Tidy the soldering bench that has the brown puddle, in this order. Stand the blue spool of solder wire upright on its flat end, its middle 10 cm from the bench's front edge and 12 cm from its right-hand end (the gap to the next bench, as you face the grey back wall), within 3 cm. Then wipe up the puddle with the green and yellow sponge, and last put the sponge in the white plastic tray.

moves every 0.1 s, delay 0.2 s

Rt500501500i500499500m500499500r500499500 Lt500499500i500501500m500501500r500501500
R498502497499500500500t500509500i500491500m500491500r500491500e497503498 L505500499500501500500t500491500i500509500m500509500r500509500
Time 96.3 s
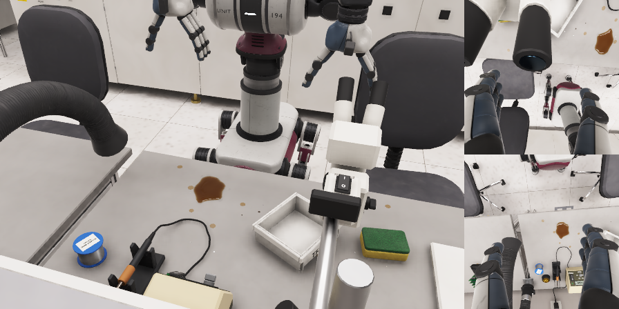C535 R464588493500600500596500470126t500425645i523574647m500574647r477574647e431509563 L561596456500600500405500530126t500576645i523426647m500426647r477426647e565503527

R496504492497500501500t500512500i500488500m500488500r500488500e492507495 L514501498501504500500t500488500i500512500m500512500r500512500
R491508482495501503500t500511499i500489499m500489499r500489499e488512491 L528502495501508500500t500489500i500511500m500511500r500511500
R487512473492502504500t500503500i500502500m500502500r500502500e489515487 L542503492502512500500t500491500i500511500m500511500r500511500
R484516467490502505500t500506502i500498501m500498501r500498501e494513487 L551505488502515500500t500493500i500504500m500504500r500504500
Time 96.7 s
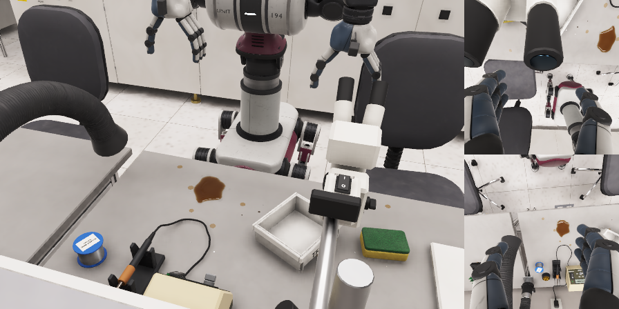C535 R463589491499600497595500470112t500434646i523563647m500563647r477563647e430511562 L565596455500600501406500534112t500566645i523436647m500436647r477436647e567503527

R483517464488502505500t500498500i500497500m500497500r500497500e502508488 L555507485501517500500t500494500i500504500m500504500r500504500
R483516464487503506500t500501499i500497499m500497499r500497499 L552509482500519500500t500502500i500501500m500501500r500501500
R484517464487504506500t500502498i500498499m500498499r500498499 L548511479499520500500t500492501i500508500m500508500r500508500
R485518463488503505500t500511501i500496501m500496501r500496501 L538513474498520501500t500498499i500502500m500502500r500502500
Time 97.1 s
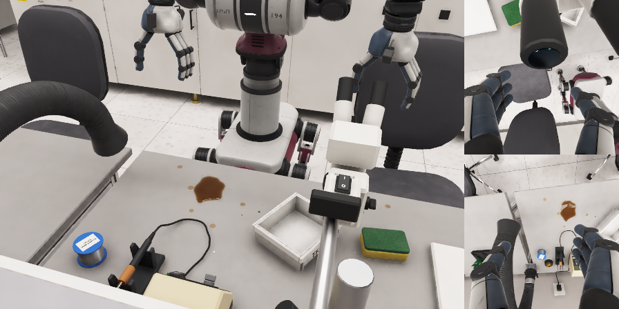C535 R456595476492598483594502467106t500437646i523560647m500560647r477560647e427516556 L586599450500600503416498554098t500559646i523443647m500443647r477443647e582505521

R485519462489503504500t500502500i500499500m500499500r500499500 L528516469496519502500t500494500i500502500m500502500r500502500
R485519463489503504500t500506501i500495500m500495500r500495500e515508483 L514519465494518504500t500486499i500506500m500506500r500506500
R486518463489503504500t500512501i500492501m500492501r500492501 L500522461492517505500t500501500i500498500m500498500r500498500
R486518462490502503500t500497499i500502500m500502500r500502500 L489524458491516507500t500504499
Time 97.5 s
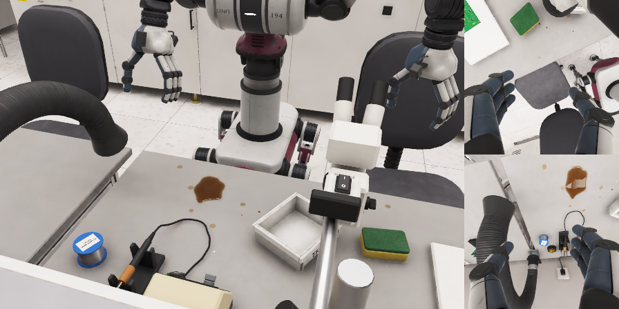C535 R449603461484594469592503462098t500442646i523558647m500558647r477558647e431519549 L601605438497600500435499576090t500555646i523447647m500447647r477447647e596514513

R485519462491502502500 L481525457491516508500
R483519462492502502500 L479523459491516509500
R483518463493502503500 L481521464491515510500
R483518464494502502500 L486517472492515510500
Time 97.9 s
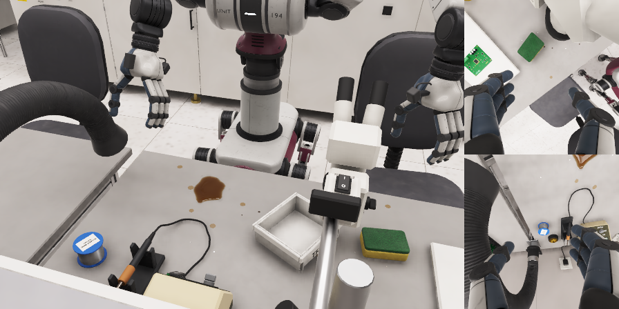C535 R443611445479588458591501458098t500442646i523558647m500558647r477558647e436526541 L595615421486599491455502589093t500556645i523445647m500445647r477445647e602527502

R482518464494502502500 L491513480492516509500
R481518463494502502500 L495511486493517509500
R481517463494502502500 L496512489494517509500
R482517464494502502500 L496515487495516510500
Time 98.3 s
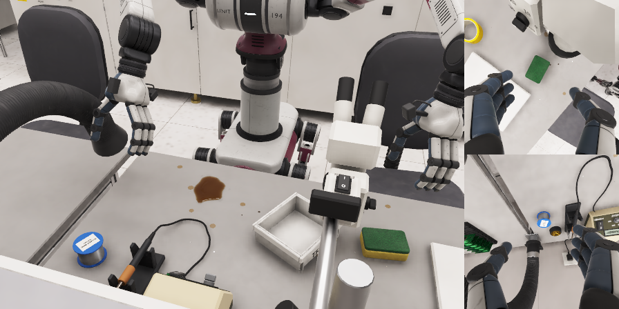C535 R435618429475584452589500455102t500440645i523559647m500559647r477559647e438539532 L590621410470594485476508597094t500557645i523445647m500445647r477445647e606541495

R483517465495502502500 L494517484496515510500
R486514472496501502500 L495516485497512508500
R490510481 L496512489498509505500
R494504490497500501500 L497506495498505503500
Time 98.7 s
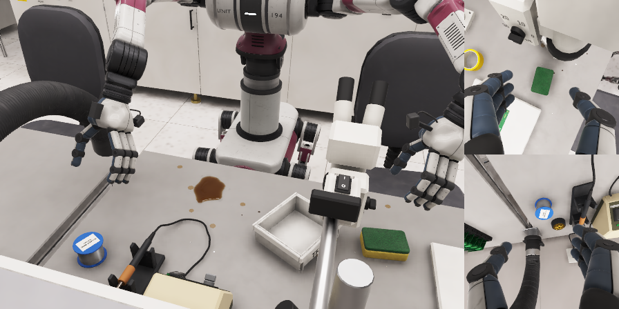C535 R427625415472581448588500452102t500440645i523559647m500559647r477559647e441557524 L588627404455589488498512599094t500557645i523445647m500445647r477445647e608556490

R498501496
L499501500
hold
hold
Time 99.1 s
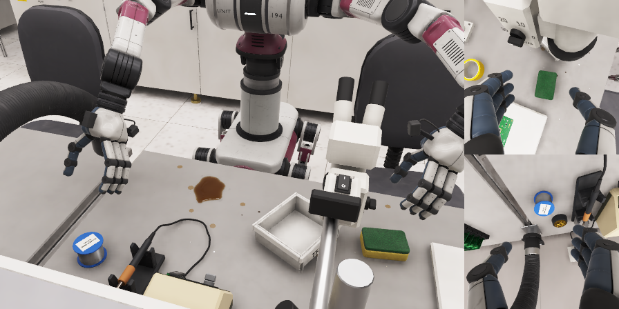C535 R425627411471579446588499452102t500440645i523559647m500559647r477559647e444566521 L587629402451587489504514599094t500557645i523445647m500445647r477445647e604567486

R500502500 L500501500
R500510500501500500500e497505497 L500508500501500500500e501505497
R500522500e489508494 L500520499e505506495
R500532498502500499500e483510492 L500530498502500500500e508506493
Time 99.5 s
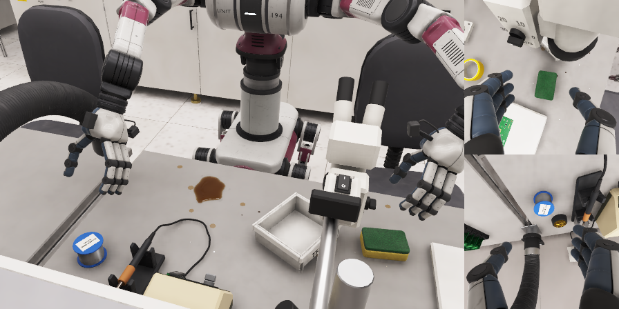C535 R425628411471579445588499452102t500440645i523559647m500559647r477559647e444567521 L587630402451587489503514599094t500557645i523445647m500445647r477445647e604568486

R499533498e480510491 L500532498e509504492
R500527500e481508492 L501526500e510503494
R500520500500500500500e484505493 L500520500500500500500e510502495
R500518500e485505492 L500518500e509503495
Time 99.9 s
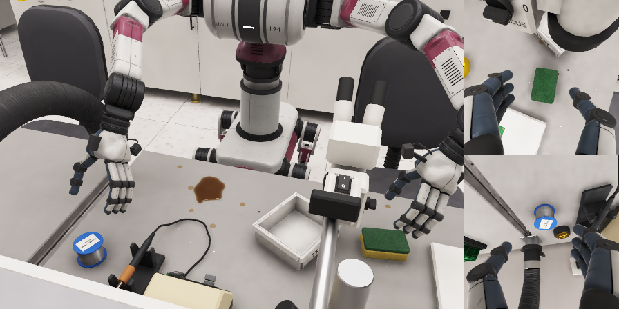C535 R425642411472580448588500452102t500439645i523559647m500559647r477559647e438571518 L587643402451587491503512599094t500557645i523445647m500445647r477445647e606571484

R499519500e484506493 L500519500e509504495
R500517500e484505493 L500517500e509504496
R500513501e484505494 L500514501e509504497
R500512501499500500500e483506495 L500513501499500500500e509504498
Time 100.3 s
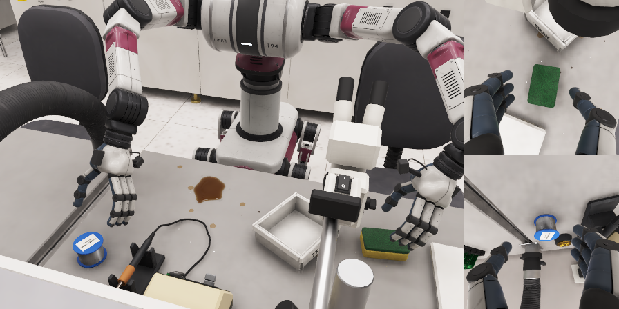C535 R425650411472580448588500452102t500439645i523559647m500559647r477559647e431574515 L587652402451587491503512599094t500557645i523445647m500445647r477445647e610572482

Re483505497 L500508500e509502500
R501496500498500501500e486502500 L500499500498500501500e506499502
R500492500e492500502 L501495500
hold
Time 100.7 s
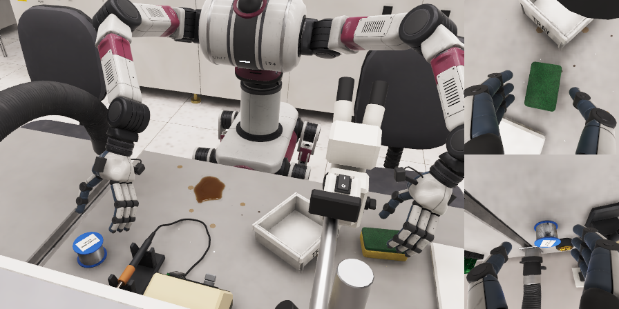C535 R425654411472580446588499452102t500439645i523559647m500559647r477559647e424576513 L587656402452587490503513599094t500557645i523445647m500445647r477445647e614574481

L500501501
hold
hold
R499503495500501500500t500507500i500495500m500495500r500495500
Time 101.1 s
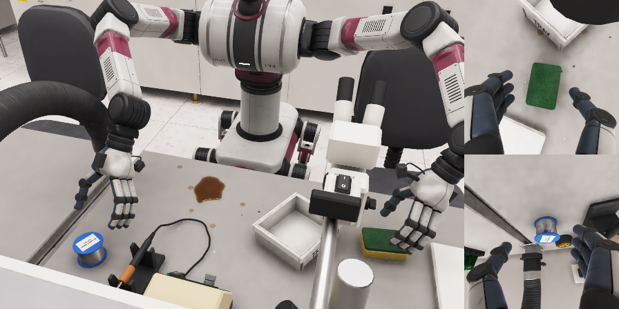C535 R425652411471579446588499452102t500439645i523559647m500559647r477559647e422576514 L587655402451586489503514599094t500557645i523445647m500445647r477445647e615573482

R497509488500502500500t500513500i500489500m500489500r500489500
R495516481501503500500
R494518478500504500500i500489500m500489500r500489500
R495519478500504501500t500504500i500489500m500489500r500489500
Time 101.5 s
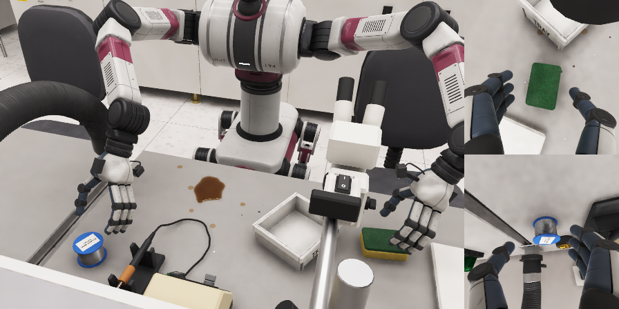C535 R424654408470579446587499450087t500447645i523552647m500552647r477552647e424579512 L587655402451586489503514599094t500557645i523445647m500445647r477445647e615573482

R496520481500503501500t500504500i500489500m500489500r500489500
R497517486500502500500t500506500i500489500m500489500r500489500
R498512492499502500500t500508500i500488500m500488500r500488500
R499506497t500509500i500488500m500488500r500488500
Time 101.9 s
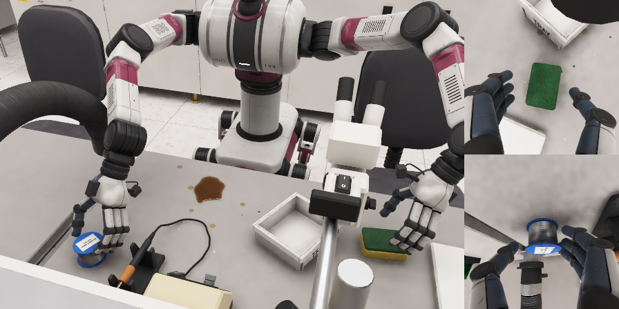C535 R422662399467580449584500446069t500453645i523539647m500539647r477539647e431592506 L587655402451586489503514599094t500557645i523445647m500445647r477445647e615573482

Rt500511500i500494500m500494500r500499500
Rt500512500i500495500m500501500
Rt500501499i500498499m500498499r500498499
Rt500504499i500496499m500493499r500493499
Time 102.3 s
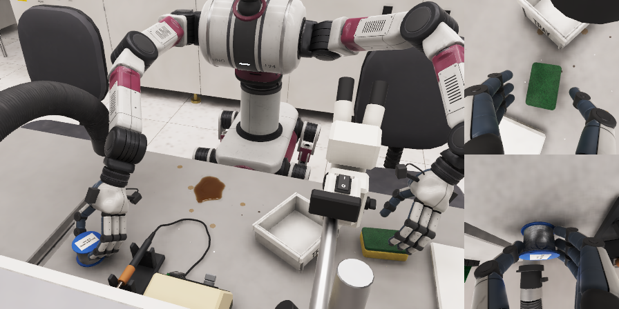C535 R422664398466579449583500445050t500462645i523528647m500530647r477531647e434597504 L587655402451586489503514599094t500557645i523445647m500445647r477445647e615573482

Rt500509498i500493498m500487497r500489498
Rt500515497i500492498m500487497r500490498
Rr500492498
Rt500517496i500492498m500488497
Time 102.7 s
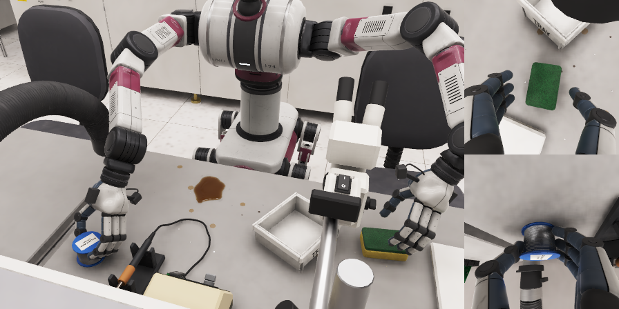C535 R422665398466579449583500445048t500463645i523525646m500529647r477528647e434597504 L587655402451586489503514599094t500557645i523445647m500445647r477445647e615573482

hold
Rr500492498
hold
hold
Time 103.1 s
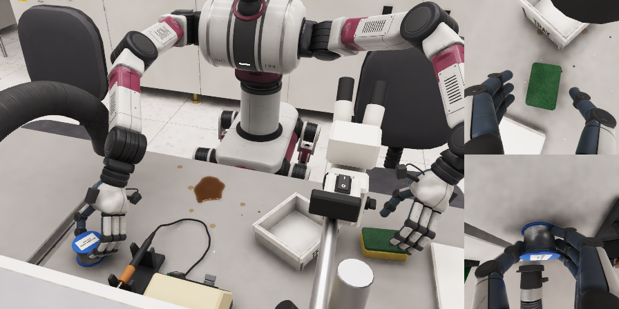C535 R422665398466579449583500445048t500463645i523525646m500529647r477527647e434597504 L587655402451586489503514599094t500557645i523445647m500445647r477445647e615573482

R504493501501499501500
R510487504502498502500
R517481515502494501500
R521480530503490500500
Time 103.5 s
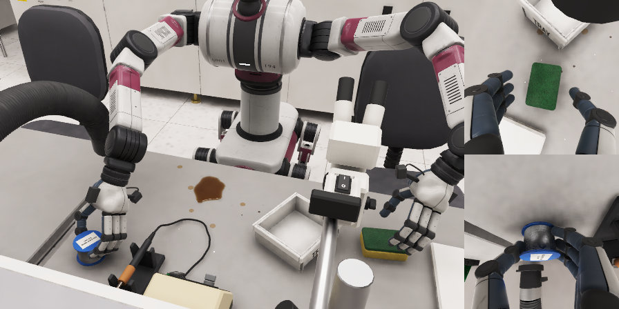C535 R423663398466579449584501446048t500463645i523525646m500529647r477527646e434596504 L587655402451586489503514599094t500557645i523445647m500445647r477445647e615573482

R520484542504486498500
R519492548504483497500 L500500500
R518497550504482497500
R517498550503482498500
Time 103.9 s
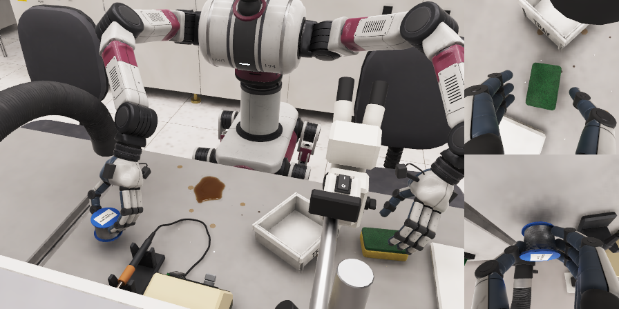C535 R431656411475581448592503460048t500463645i523524646m500529647r477527646e425580510 L587655402451586489503514599094t500557645i523445647m500445647r477445647e615573482

R517498550502482498500
R518499551502481498500
R518500551502481498500e466496531
R518500551501481499500e458514532
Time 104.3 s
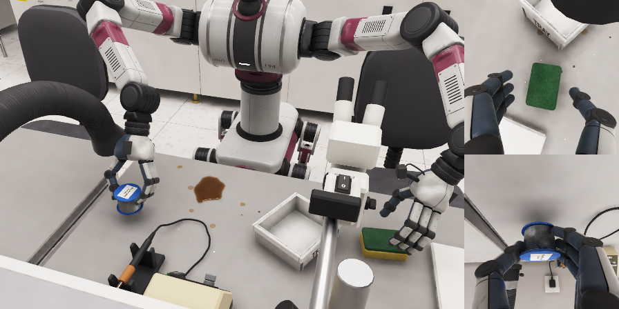C535 R439655432491583445599501485048t500463645i523524646m500529647r477527646e412569523 L587655402451586489503514599094t500557645i523445647m500445647r477445647e615573481

R516501551499482499500e456523534
R514504550498482499500e460527534
R512507546497484499500e467525532
R510512540497486499500e475524526
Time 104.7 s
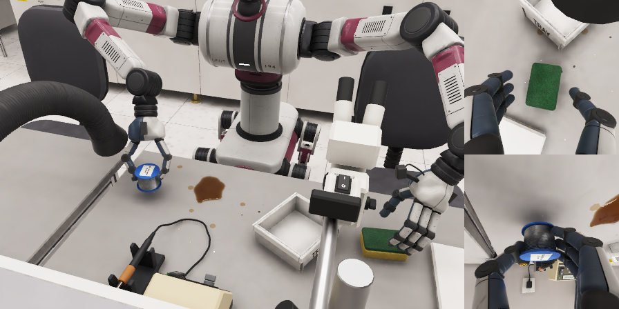C535 R446656453506583444599500511048t500463645i523524646m500529647r477527646e396572537 L587655402451586490503514599094t500557645i523445647m500445647r477445647e615573481

R507515530497490499500e483518519
R505516521498493499500
R504513514498495499500
R502509508
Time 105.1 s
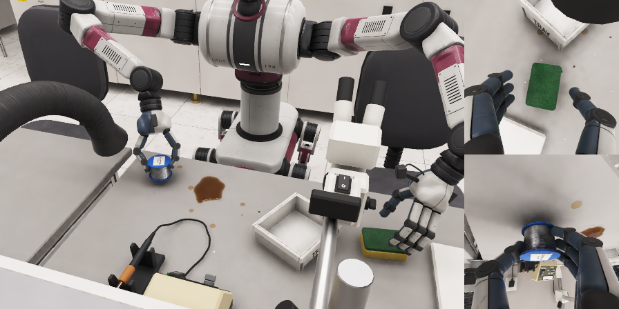C535 R450661468517580443596500529048t500463645i523524646m500529647r477527646e385582548 L587655402451586489503514599094t500557645i523445647m500445647r477445647e615573481

hold
hold
hold
hold
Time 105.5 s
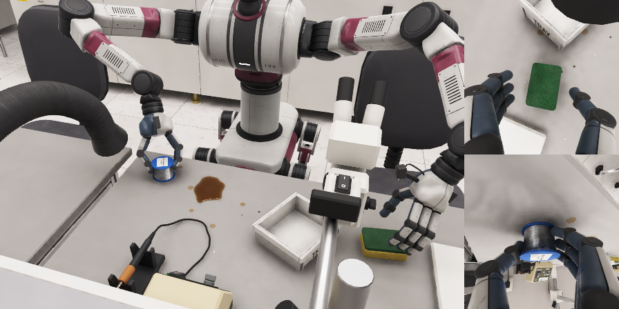C535 R451664471519579442595500532048t500463645i523524646m500529647r477527646e383585550 L587655402451586489503514599094t500557645i523445647m500445647r477445647e615573481

R500502500t500508499i500496499m500494499r500496499
Rt500501500i500499500m500499500r500499500
Rt500499500i500502500m500502500r500501500
Rt500498500i500503500m500503500r500503500
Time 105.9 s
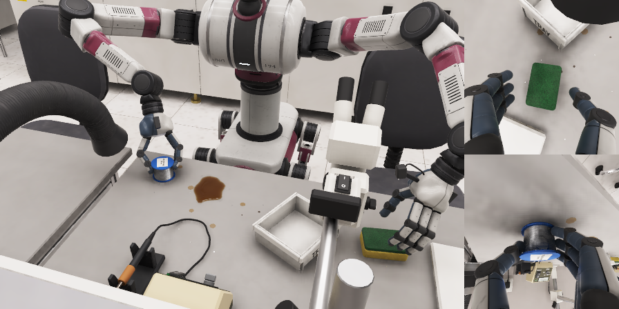C535 R451664471519579442595500532049t500463645i523525646m500529647r477527646e383585549 L587655402451586489503514599094t500557645i523445647m500445647r477445647e615573481

Rt500497500i500504500m500504500r500504500
R500499500t500492500i500512500m500510500r500512500
R500498500t500484500i500522501m500517500r500519500
R500498500t500487500i500522500m500516500r500517500
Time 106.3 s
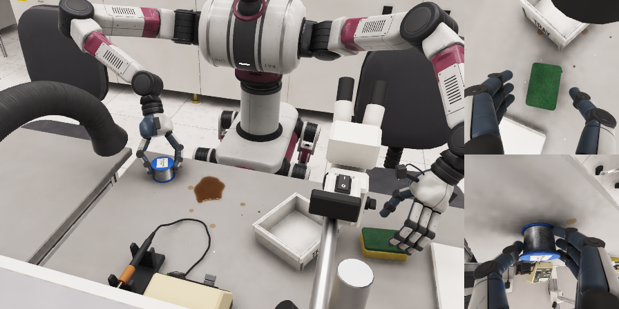C535 R451665471519579442595500532055t500460645i523528646m500532647r477531647e383585549 L587655402451586489503514599094t500557645i523445647m500445647r477445647e615573481

R500498500t500494500i500514500
R500497500i500505500
R499493504
R497488509
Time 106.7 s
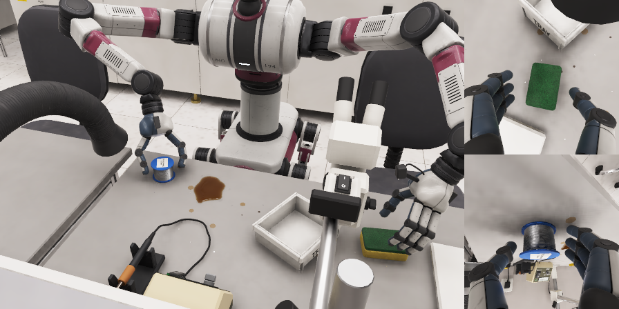C535 R451664471519579442595500532083t500448645i523549647m500549647r477549647e383585550 L587655402451586489503514599094t500557645i523445647m500445647r477445647e615573481

R495479517501499501500
R493471523503498501500e490492530
R492466527504497501500e487501536
R491466529505497502500e487508535
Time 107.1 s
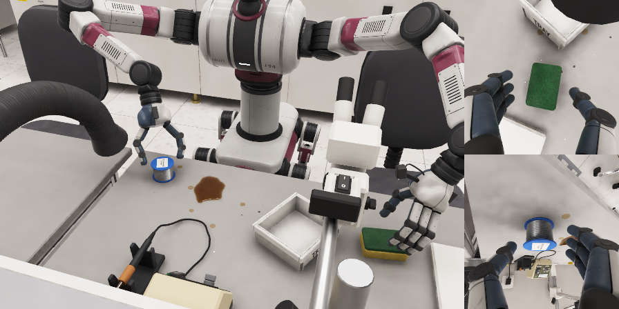C535 R450657476519580443595500533084t500448645i523550647m500550647r477549647e382582555 L587655402451586489503514599094t500557645i523445647m500445647r477445647e615573481

R490468528506497503500e490507531
R491470527507497503500e493504526
R493477521506497502500e496502518
R495487513504498501500e498503510
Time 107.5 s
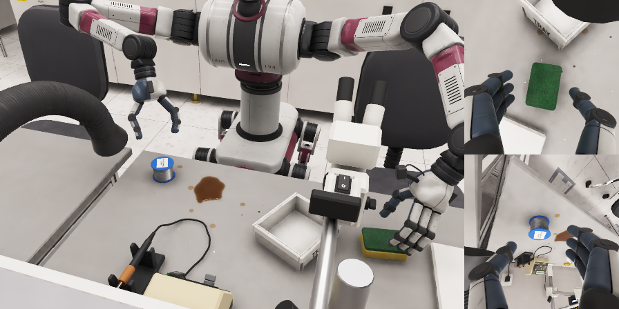C535 R446643488519584449593501536084t500448645i523550647m500550647r477549647e377584569 L587655402451586489503514599094t500557645i523445647m500445647r477445647e615573481

R497495505
hold
hold
hold
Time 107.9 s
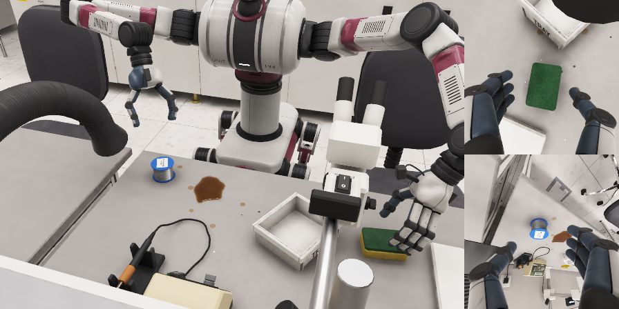C535 R444638493519586454592500539084t500448645i523550647m500550647r477549647e375585575 L587655402451586489503514599094t500557645i523445647m500445647r477445647e615573481

hold
L498513499502504504500t500489500i500507500m500507500r500507500
L495526499503507508500t500486500i500511500m500511500r500511500
L496531498503507508500i500511500m500511500r500511500
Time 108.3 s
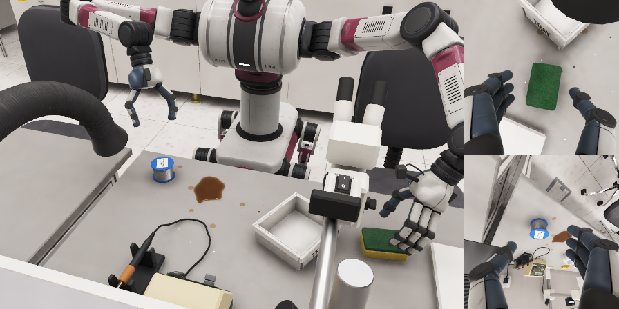C535 R444638493519587454592500539084t500448645i523550647m500550647r477549647e375585575 L587655402450586490504514599093t500557645i523445647m500445647r477445647e615573481

L498523499501504505500i500511500m500511500r500511500
L499511500i500511500m500511500r500511500
L500504500t500497500i500512500m500512500r500512500
Lt500494500i500506500m500506500r500506500
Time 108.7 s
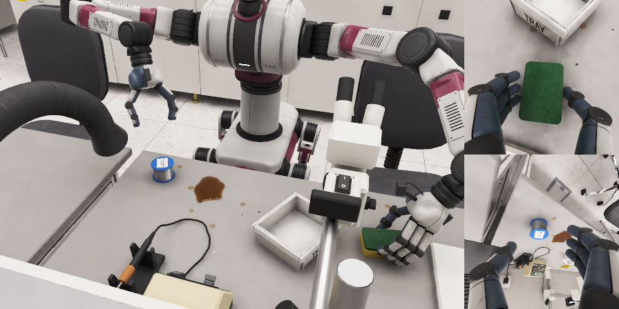C535 R444638493519587454592500539084t500448645i523550647m500550647r477549647e375585575 L585666402442582497511511599068t500544645i523458647m500458647r477458647e613586476

R500500500 Lt500489500i500506500m500505500r500505500
Lt500489500m500505500r500506500
Lt500495500
Lt500499499i500501499m500501499r500501499
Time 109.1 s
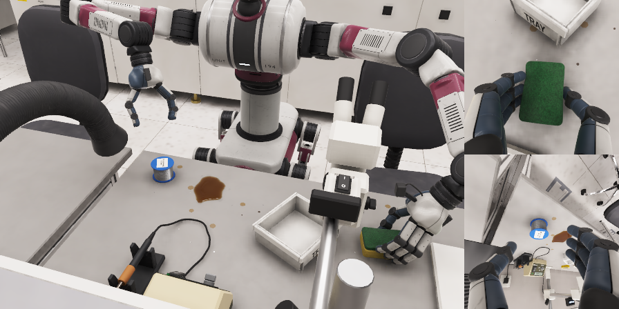C535 R444638493519587454592500538084t500448645i523550647m500550647r477549647e375585575 L585666402442581497511512599058t500541645i523466647m500465647r477464647e613586476

Lt500493499i500505499m500505499r500505499
Lt500485497i500508498m500508498r500508498
L500501501t500481496i500510498m500511498r500511498
Lt500483496i500509498
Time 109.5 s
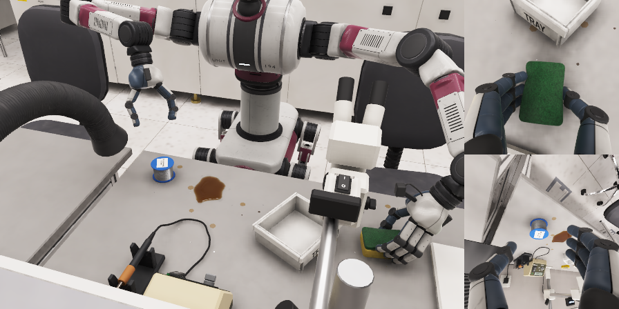C535 R444638493519587454592500538084t500448645i523550647m500550647r477549647e375585575 L585666402442581497511512599052t500537645i523469647m500467647r477465647e614586476

Lt500486497i500508499m500510499r500510499
Lt500491498m500508499
Lt500495499i500504500m500506499r500506500
Lt500497500i500502500
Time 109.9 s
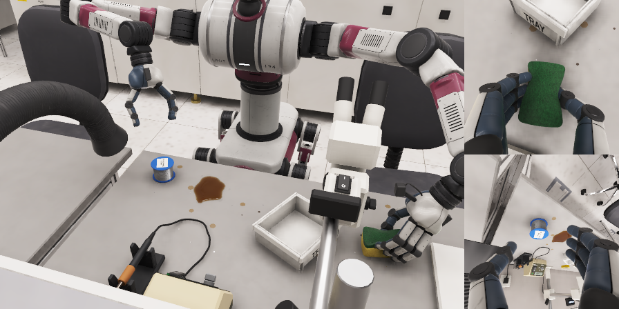C535 R444638493519587454592500539084t500448645i523550647m500550647r477549647e375585575 L585666402442581497511512599037t500528643i523476645m500472646r477470646e614586476

Lt500498500i500501500m500504500r500504500
Lt500499500i500501500m500503500r500503500
Lt500499500
Li500501500m500503500r500502500
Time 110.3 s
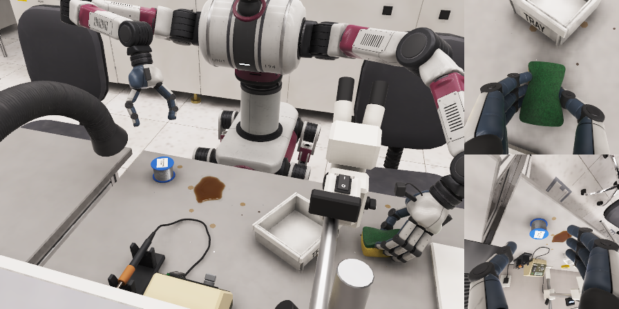C535 R444638493519587454592500539084t500448645i523550647m500550647r477549647e375585575 L585666402442581497511512599040t500530644i523476646m500472647r477471646e614586476

Lt500498500i500501500
hold
L500499501501501501500i500501500m500503499
L500493505
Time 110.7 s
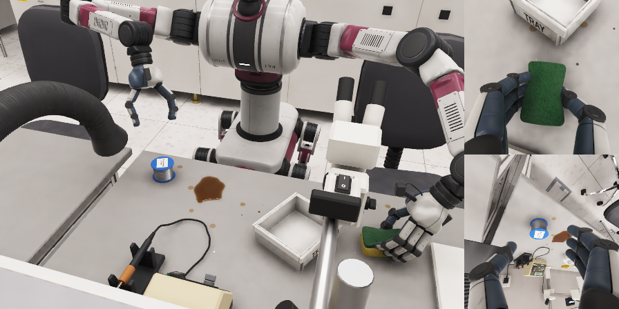C535 R444638493519587454592500539084t500448645i523550647m500550647r477549647e375585575 L585666402442581497511512599044t500534645i523475647m500471647r477471646e614586476

L498486514502502504500r500502500
L494480528502504508500t500496500i500501500
L490482540504505512500
L486487546505506515500
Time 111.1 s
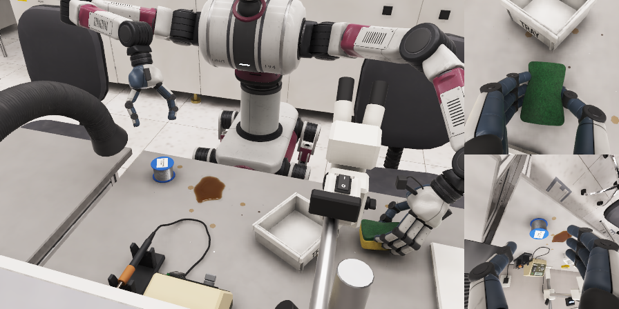C535 R444638493519587454592500539084t500448645i523550647m500550647r477549647e375585575 L585662406439579499512510599045t500535645i523474647m500471647r477470647e616584478

L482493548505507517500
L479497548505507517500
L475499546506507516500
L470499544505506514500
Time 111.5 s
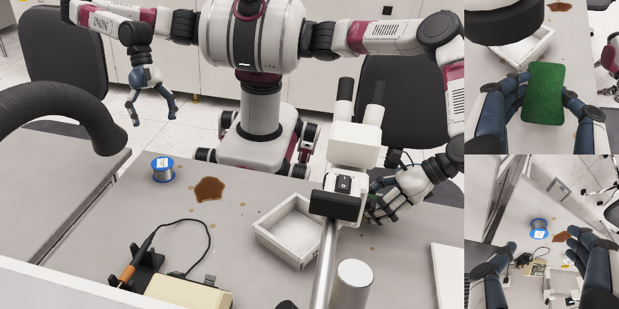C535 R444638493519587454592500539084t500448645i523550647m500550647r477549647e375585575 L578657426424564509519508598046t500535646i523474647m500471647r477470647e628580488

L465499540504505512500
L459498535504504509500
L454498528503502506500
L451498522501501502500
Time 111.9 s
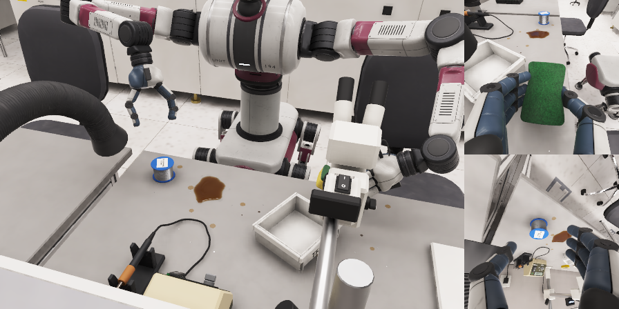C535 R444638493519587454592500539084t500448645i523550647m500550647r477549647e375585575 L565656443415548519525506597046t500535646i523474647m500471647r477470647e636583494

L449497517499500499500
L447498515498498497500
L447498514498497496500
L447500513497496494500
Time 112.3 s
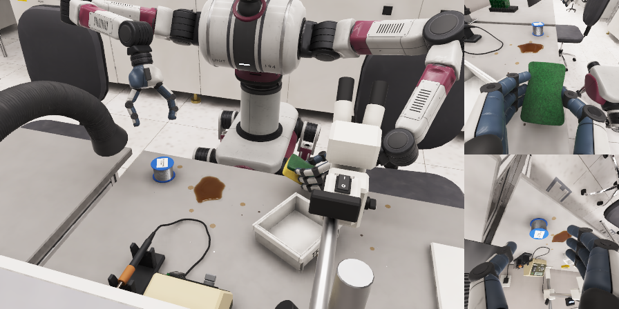C535 R444638493519587454592500538084t500448645i523550647m500550647r477549647e375585575 L544655452414547521526506596046t500535646i523474647m500471647r477470647e633581493

L446501513495494492500
L446501514494493490500
L447502514493492489500
L447505515492491487500
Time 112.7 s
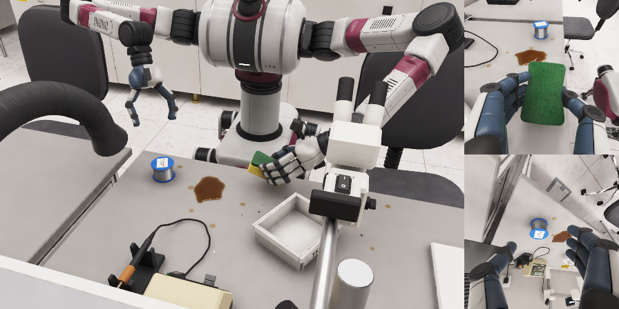C535 R444638493519587454592500538084t500448645i523550647m500550647r477549647e375585575 L522655458418556512520508598046t500535646i523474647m500471647r477470647e624575486

L450509515492491486500
L455513513493492487500
L462516511494493488500
L472518509495494490500
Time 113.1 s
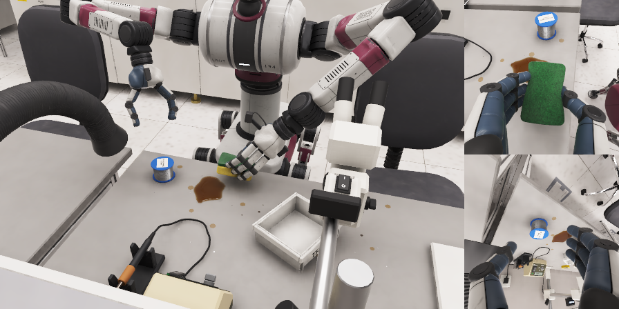C535 R444638493519587454592500538084t500448645i523550647m500550647r477549647e375585575 L501658464429570497511516598046t500535646i523474647m500471647r477470647e602564480

L481517507497496492500
L489513505498497495500t500496499
L494508502
L498504501499500499500
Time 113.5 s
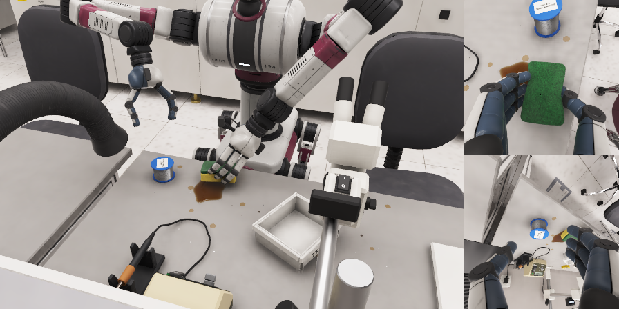C535 R444638493519587454592500538084t500448645i523550647m500550647r477549647e375585575 L490665467440579488506520598046t500535646i523474647m500471647r477470647e578558478

hold
Lt500496500
hold
hold
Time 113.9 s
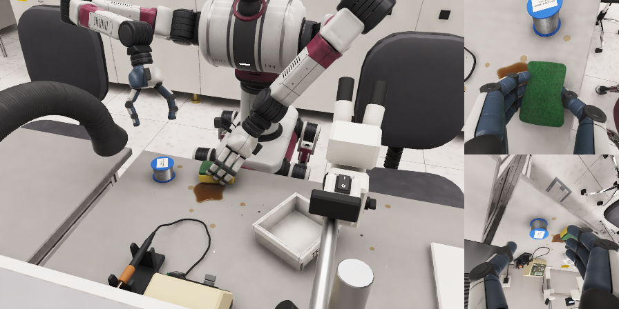C535 R444638493519587454592500538084t500448645i523550647m500550647r477549647e375585575 L489666468441580487506521598045t500534645i523473647m500471647r477470647e574558478

L499503495501500500500
L498502489502500499500
L498502481502501499500
L497502475
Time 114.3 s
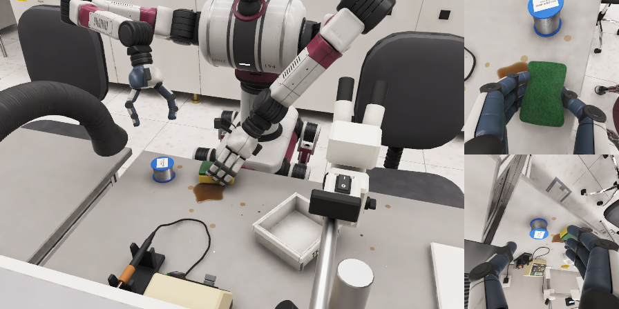C535 R444638493519587454592500538084t500448645i523550647m500550647r477549647e375585575 L489666467441580488506519598046t500535645i523473647m500471647r477470647e574558478

L497502472
L497502472t500495499
L497502472
L497502472
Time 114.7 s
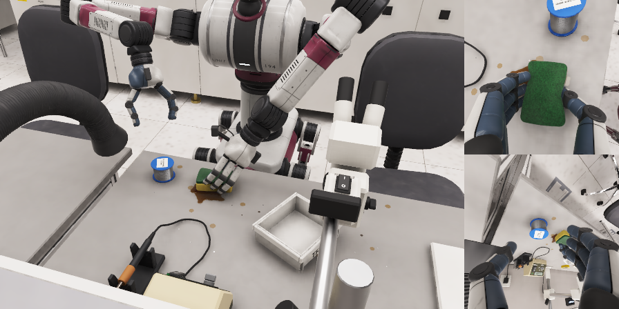C535 R444638493519587454592500538084t500448645i523550647m500550647r477549647e375585575 L488666457441580490507518598046t500535645i523473647m500471647r477471646e571558478

L497502472
L496502472t500494499i500503499r500502500
L493502474
L489502478
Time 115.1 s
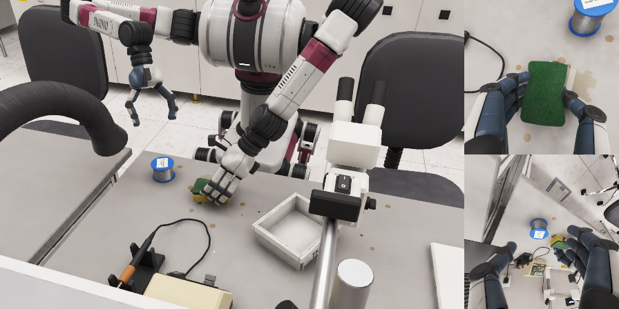C535 R444638493519587454592500538084t500448645i523550647m500550647r477549647e375585575 L487666446441580490507518598046t500535645i523473647m500471647r477471646e567560477

L486502491
L484502506i500502500
L489502518
L496502524
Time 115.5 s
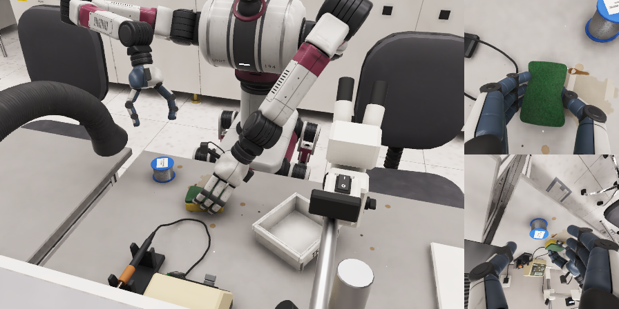C535 R444638493519587454592500538084t500448645i523550647m500550647r477549647e375585575 L482666440442580489507518598046t500535645i523474647m500471647r477471647e562562476

L502502527
L504502528t500496500
L503502529
L503502528
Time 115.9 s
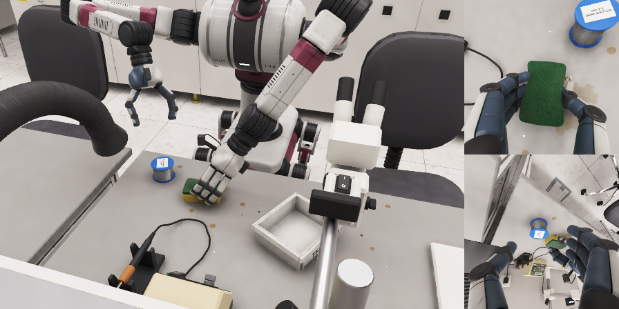C535 R444638493519587454592500539084t500448645i523550647m500550647r477549647e375585575 L481666449441580489507519598045t500534645i523473647m500471647r477469647e562560477

L504502528501500500500r500503500
L504502527
L503502524i500502500
L502502518t500497500
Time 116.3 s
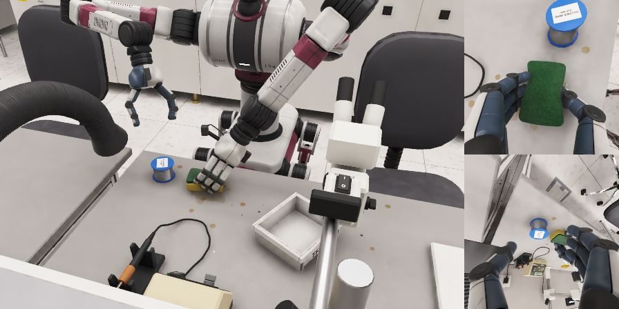C535 R444638493519587454592500539084t500448645i523550647m500550647r477549647e375585575 L482666460441580489507519598045t500534645i523473647m500471647r477469647e565558478

L501502511
hold
hold
hold
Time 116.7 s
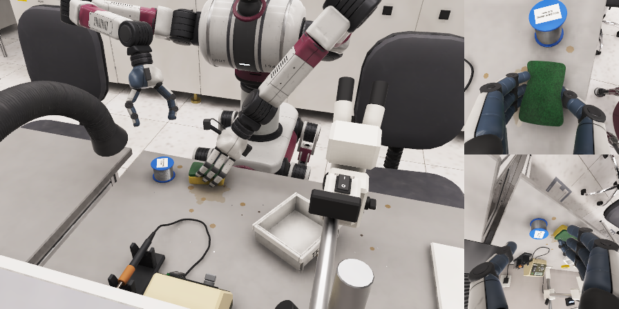C535 R444638493519587454592500539084t500448645i523550647m500550647r477549647e375585575 L483666466441580489507519598045t500534645i523473647m500471647r477468647e566557478

L501495499501498501500
L501488496501495502500
L502483490500490503500i500502499
L503483486501485504500
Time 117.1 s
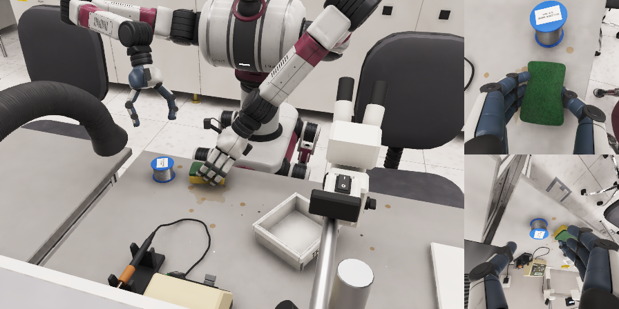C535 R444638493519587454592500539084t500448645i523550647m500550647r477549647e375585575 L483665466441580488504518598046t500535646i523473647m500471647r477469647e567557479

L503486483501482505500
L503490483500481504500e511504497
L503494484500481503500e507506496
L503495484500480503500e503506496
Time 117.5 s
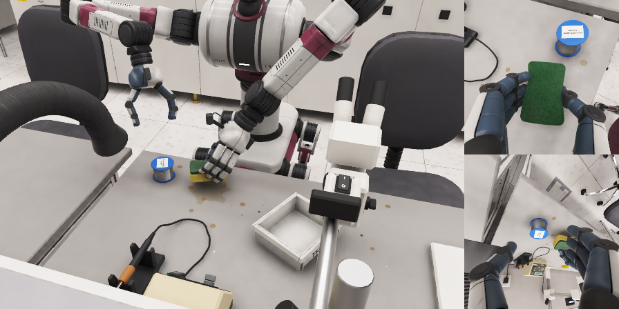C535 R444638493519587454592500539084t500448645i523550647m500550647r477549647e375585575 L484658460440576476482517597046t500535646i523473647m500471647r477469647e571554480

L503497484500480503500m500503500e498505497
L504496483499480503500e498502498
L506496483499481502500e495502499
L506496482500480502500
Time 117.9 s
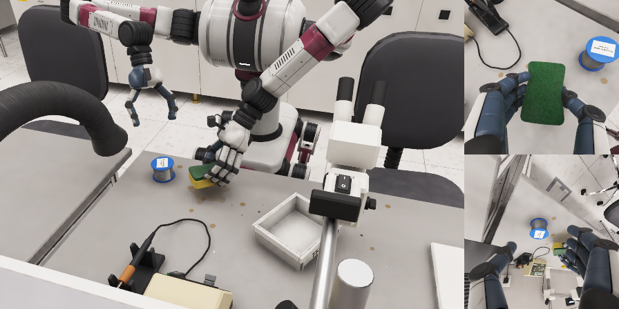C535 R444638493519587454592500539084t500448645i523550647m500550647r477549647e375585575 L485656453447574459454515588047t500535646i523473647m500470647r477469647e573556479

L507496482500480501500e496504497
L509496482500480500500e502511493
L511496481501480500500e503511493
L511496481501480500500e498507496
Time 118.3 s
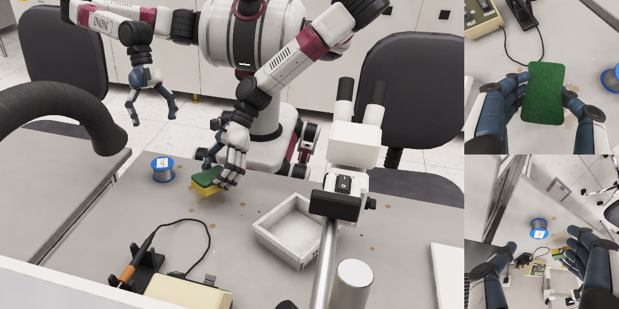C535 R444638493519587454592500538084t500448645i523550647m500550647r477549647e375585575 L489654445459573445431514571047t500535646i523473647m500470647r477469647e571557478

L512495480501480499500
L513495480502481498500
L514496480503481499500e498505497
L516496479504480499500e503510494
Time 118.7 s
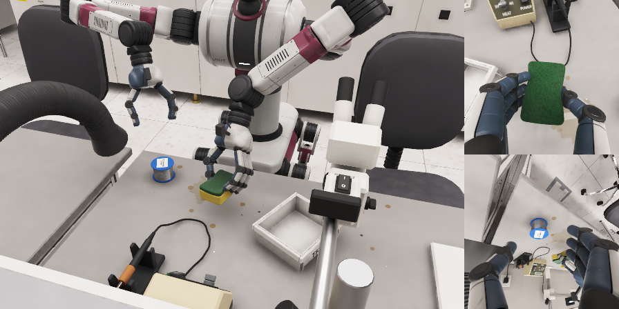C535 R444638493519587454592500539084t500448645i523550647m500550647r477549647e375584575 L494652436476574437413513548047t500535646i523473647m500470647r477469647e571560477

L518496479504480499500e500507496
L518494480503481499500e497502499
L519496482503481499500
L521498482503480499500
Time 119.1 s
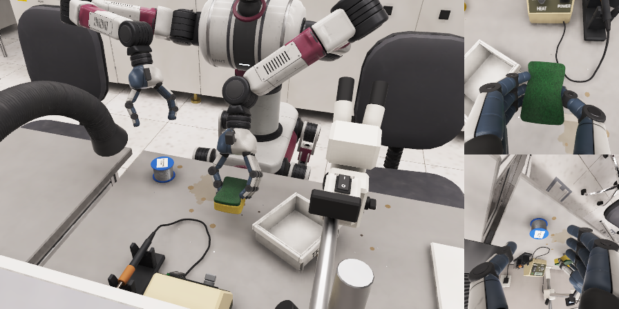C535 R444638493519587454592500538084t500448645i523550647m500550647r477549647e375585575 L501650427495578438403512523047t500535646i523473647m500470647r477469647e570562475

L523498483502480500500
L524498486502480500500
L526499487501480500500
L527500487501480500500
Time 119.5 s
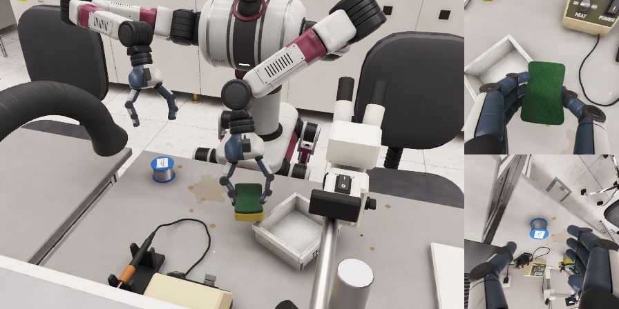C535 R444638493519587454592500538084t500448645i523550647m500550647r477549647e375585575 L511649420513581442401512495047t500535646i523473647m500470647r477469647e569563475

L529500489501480500500
L530501490500481500500
L530502492500481499500
L528502493500483499500
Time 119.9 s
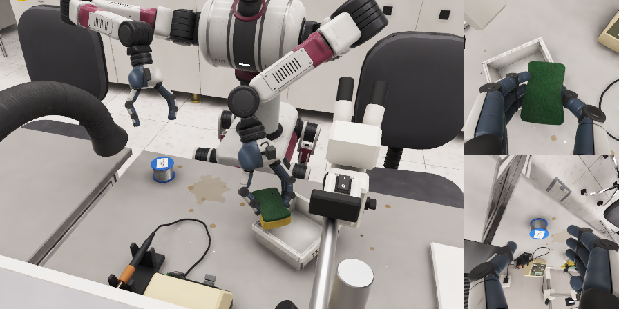C535 R444638493519587454592500539084t500448645i523550647m500550647r477549647e375585575 L523649415528582450406512467047t500535646i523473647m500470647r477469647e570565474

L522502495500487499500
L514501497499492500500
L506501500499496500500
L502500500
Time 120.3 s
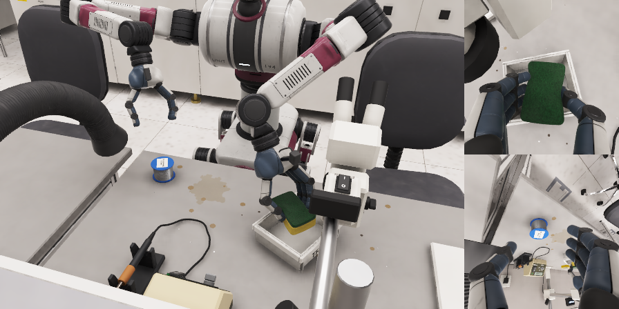C535 R444638493519587454592500538084t500448645i523550647m500550647r477549647e375585575 L534650413539581457416513447047t500535646i523473647m500470647r477469647e572567473

hold
hold
hold
L502510498500497500500
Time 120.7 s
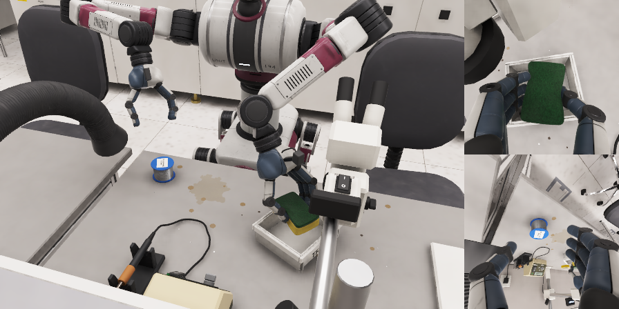C535 R444638493519587454592500538084t500448645i523550647m500550647r477549647e375585575 L535650413540581457417512445047t500535646i523473647m500470647r477469647e573567473

L503520496500495500500
L503528496500496500500
L502530498500497500500
L501524499
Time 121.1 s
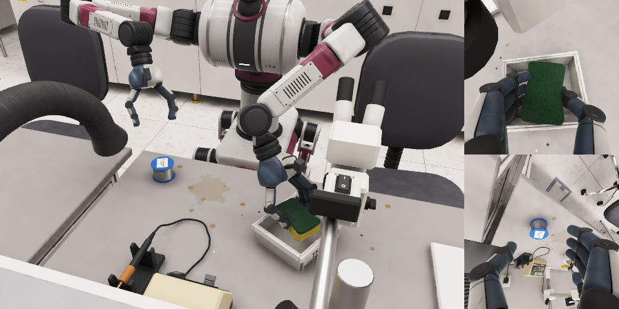C535 R444638493519587454592500538084t500448645i523550647m500550647r477549647e375585575 L536656412542581459420512442047t500535646i523473647m500470647r477469647e571569472

L500516500
L500507500
hold
hold
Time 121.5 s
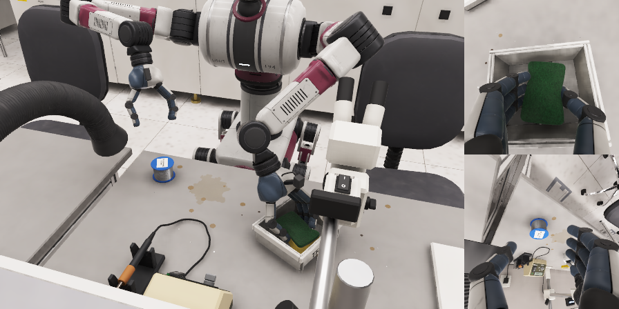C535 R444638493519587454592500539084t500448645i523550647m500550647r477549647e375585575 L536665411543581460421512440047t500535646i523473647m500470647r477469647e569575469

hold
Lt500497499i500501500m500502499r500501499
Lt500503499i500494500m500496499r500496499
Lt500508499i500486500m500489499r500489499
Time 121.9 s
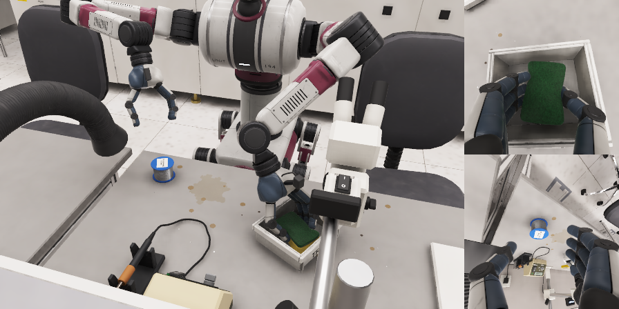C535 R444638493519587454592500538084t500448645i523550647m500550647r477549647e375585575 L536665411543581460421512440047t500535646i523473647m500470647r477469647e569575469

Lt500509500i500485500m500488500r500488500
Lt500507500i500487500m500489500r500490500
Li500494500m500495500r500495500
Lt500502500r500499500
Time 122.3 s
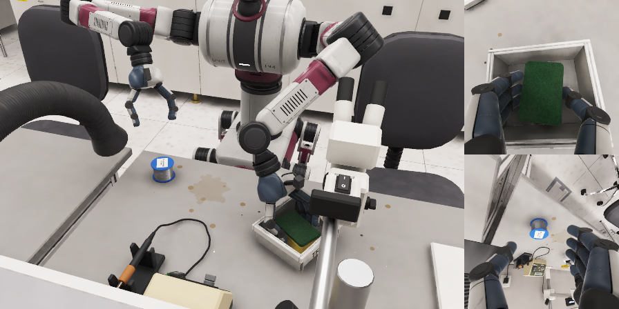C535 R444638493519587454592500539084t500448645i523550647m500550647r477549647e375585575 L536665411543581460421512440065t500543645i523460647m500460647r477459647e569576469

hold
L499498501
L497494502
L494486505
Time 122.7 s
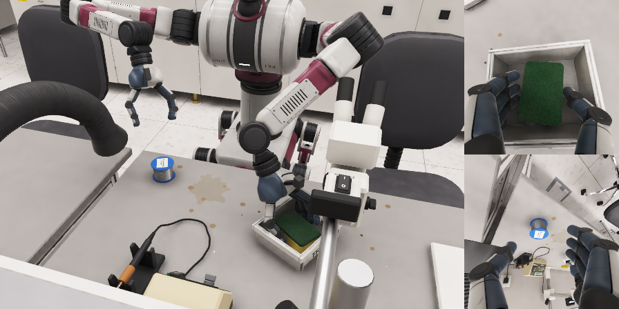C535 R444638493519587454592500538084t500448645i523550647m500550647r477549647e375585575 L536665411543581460421512440071t500545645i523456647m500456647r477456647e569575469

L491478509500501499500
L486470513
L483465515
L479467515501502500500
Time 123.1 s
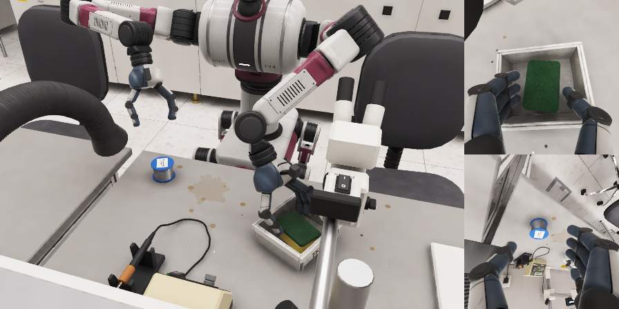C535 R444638493519587454592500538084t500448645i523550647m500550647r477549647e375585575 L533658414543581460420513441071t500545645i523456647m500456647r477456647e569572471

L474474514502505502500
L469481513502507502500
L466485514502508502500
L470487512501507502500
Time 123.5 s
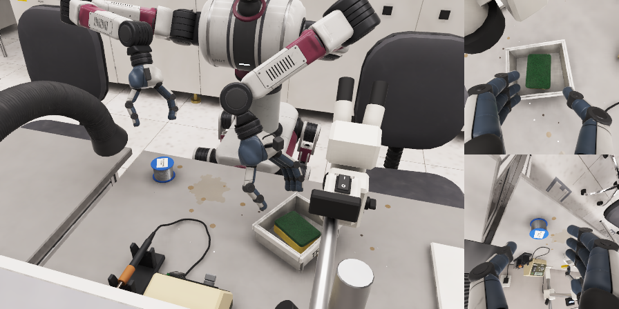C535 R444638493519587454592500539084t500448645i523550647m500550647r477549647e375585575 L523645421540582459417512445071t500545645i523456647m500456647r477456647e566565474

L480490509
L490494505500502501500
L496498502
hold
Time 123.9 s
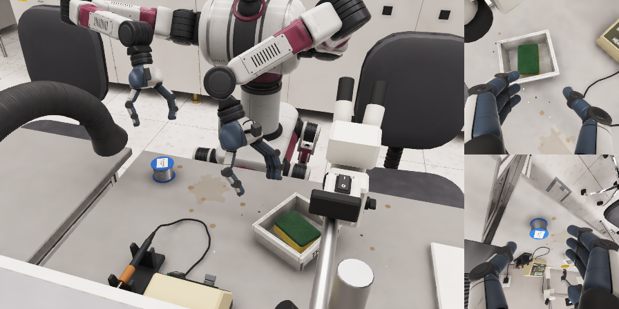C535 R444638493519587454592500539084t500448645i523550647m500550647r477549647e375585575 L512640425535583457413511452071t500545645i523456647m500456647r477456647e561562476

hold
hold
L500500500
hold
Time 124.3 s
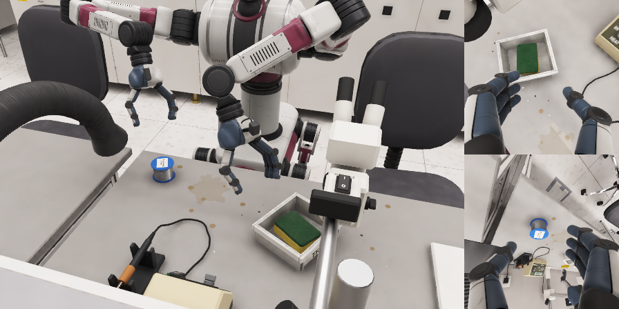C535 R444638493519587454592500539084t500448645i523550647m500550647r477549647e375585575 L512640425534583456413511453071t500545645i523456647m500456647r477456647e561562477

hold
hold
hold
hold
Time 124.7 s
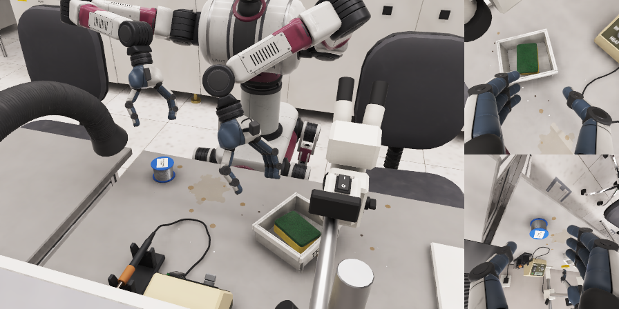C535 R444638493519587454592500538084t500448645i523550647m500550647r477549647e375585575 L512640425534583456413511453071t500545645i523456647m500456647r477456647e561562477

hold
hold
hold
hold
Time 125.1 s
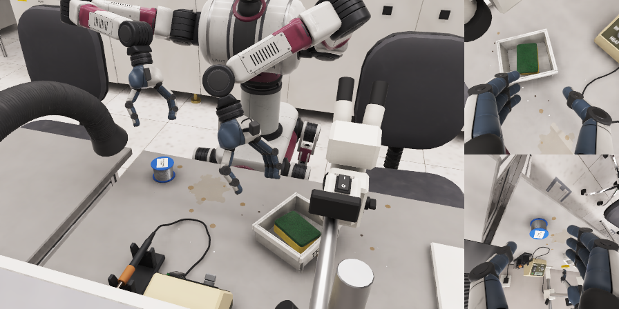C535 R444638493519587454592500539084t500448645i523550647m500550647r477549647e375585575 L512640425534583456413511453071t500545645i523456647m500456647r477456647e561562477

hold
hold
hold
hold
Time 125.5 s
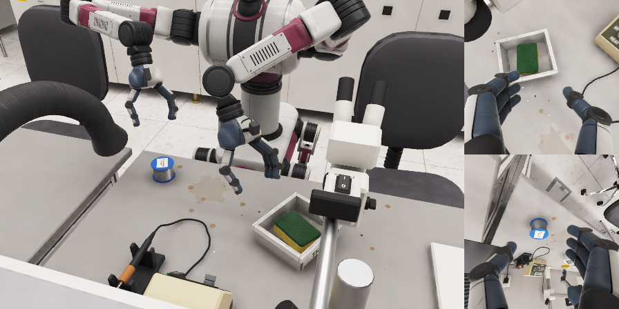C535 R444638493519587454592500539084t500448645i523550647m500550647r477549647e375585575 L512640425534583456413511453071t500545645i523456647m500456647r477456647e561562477

done
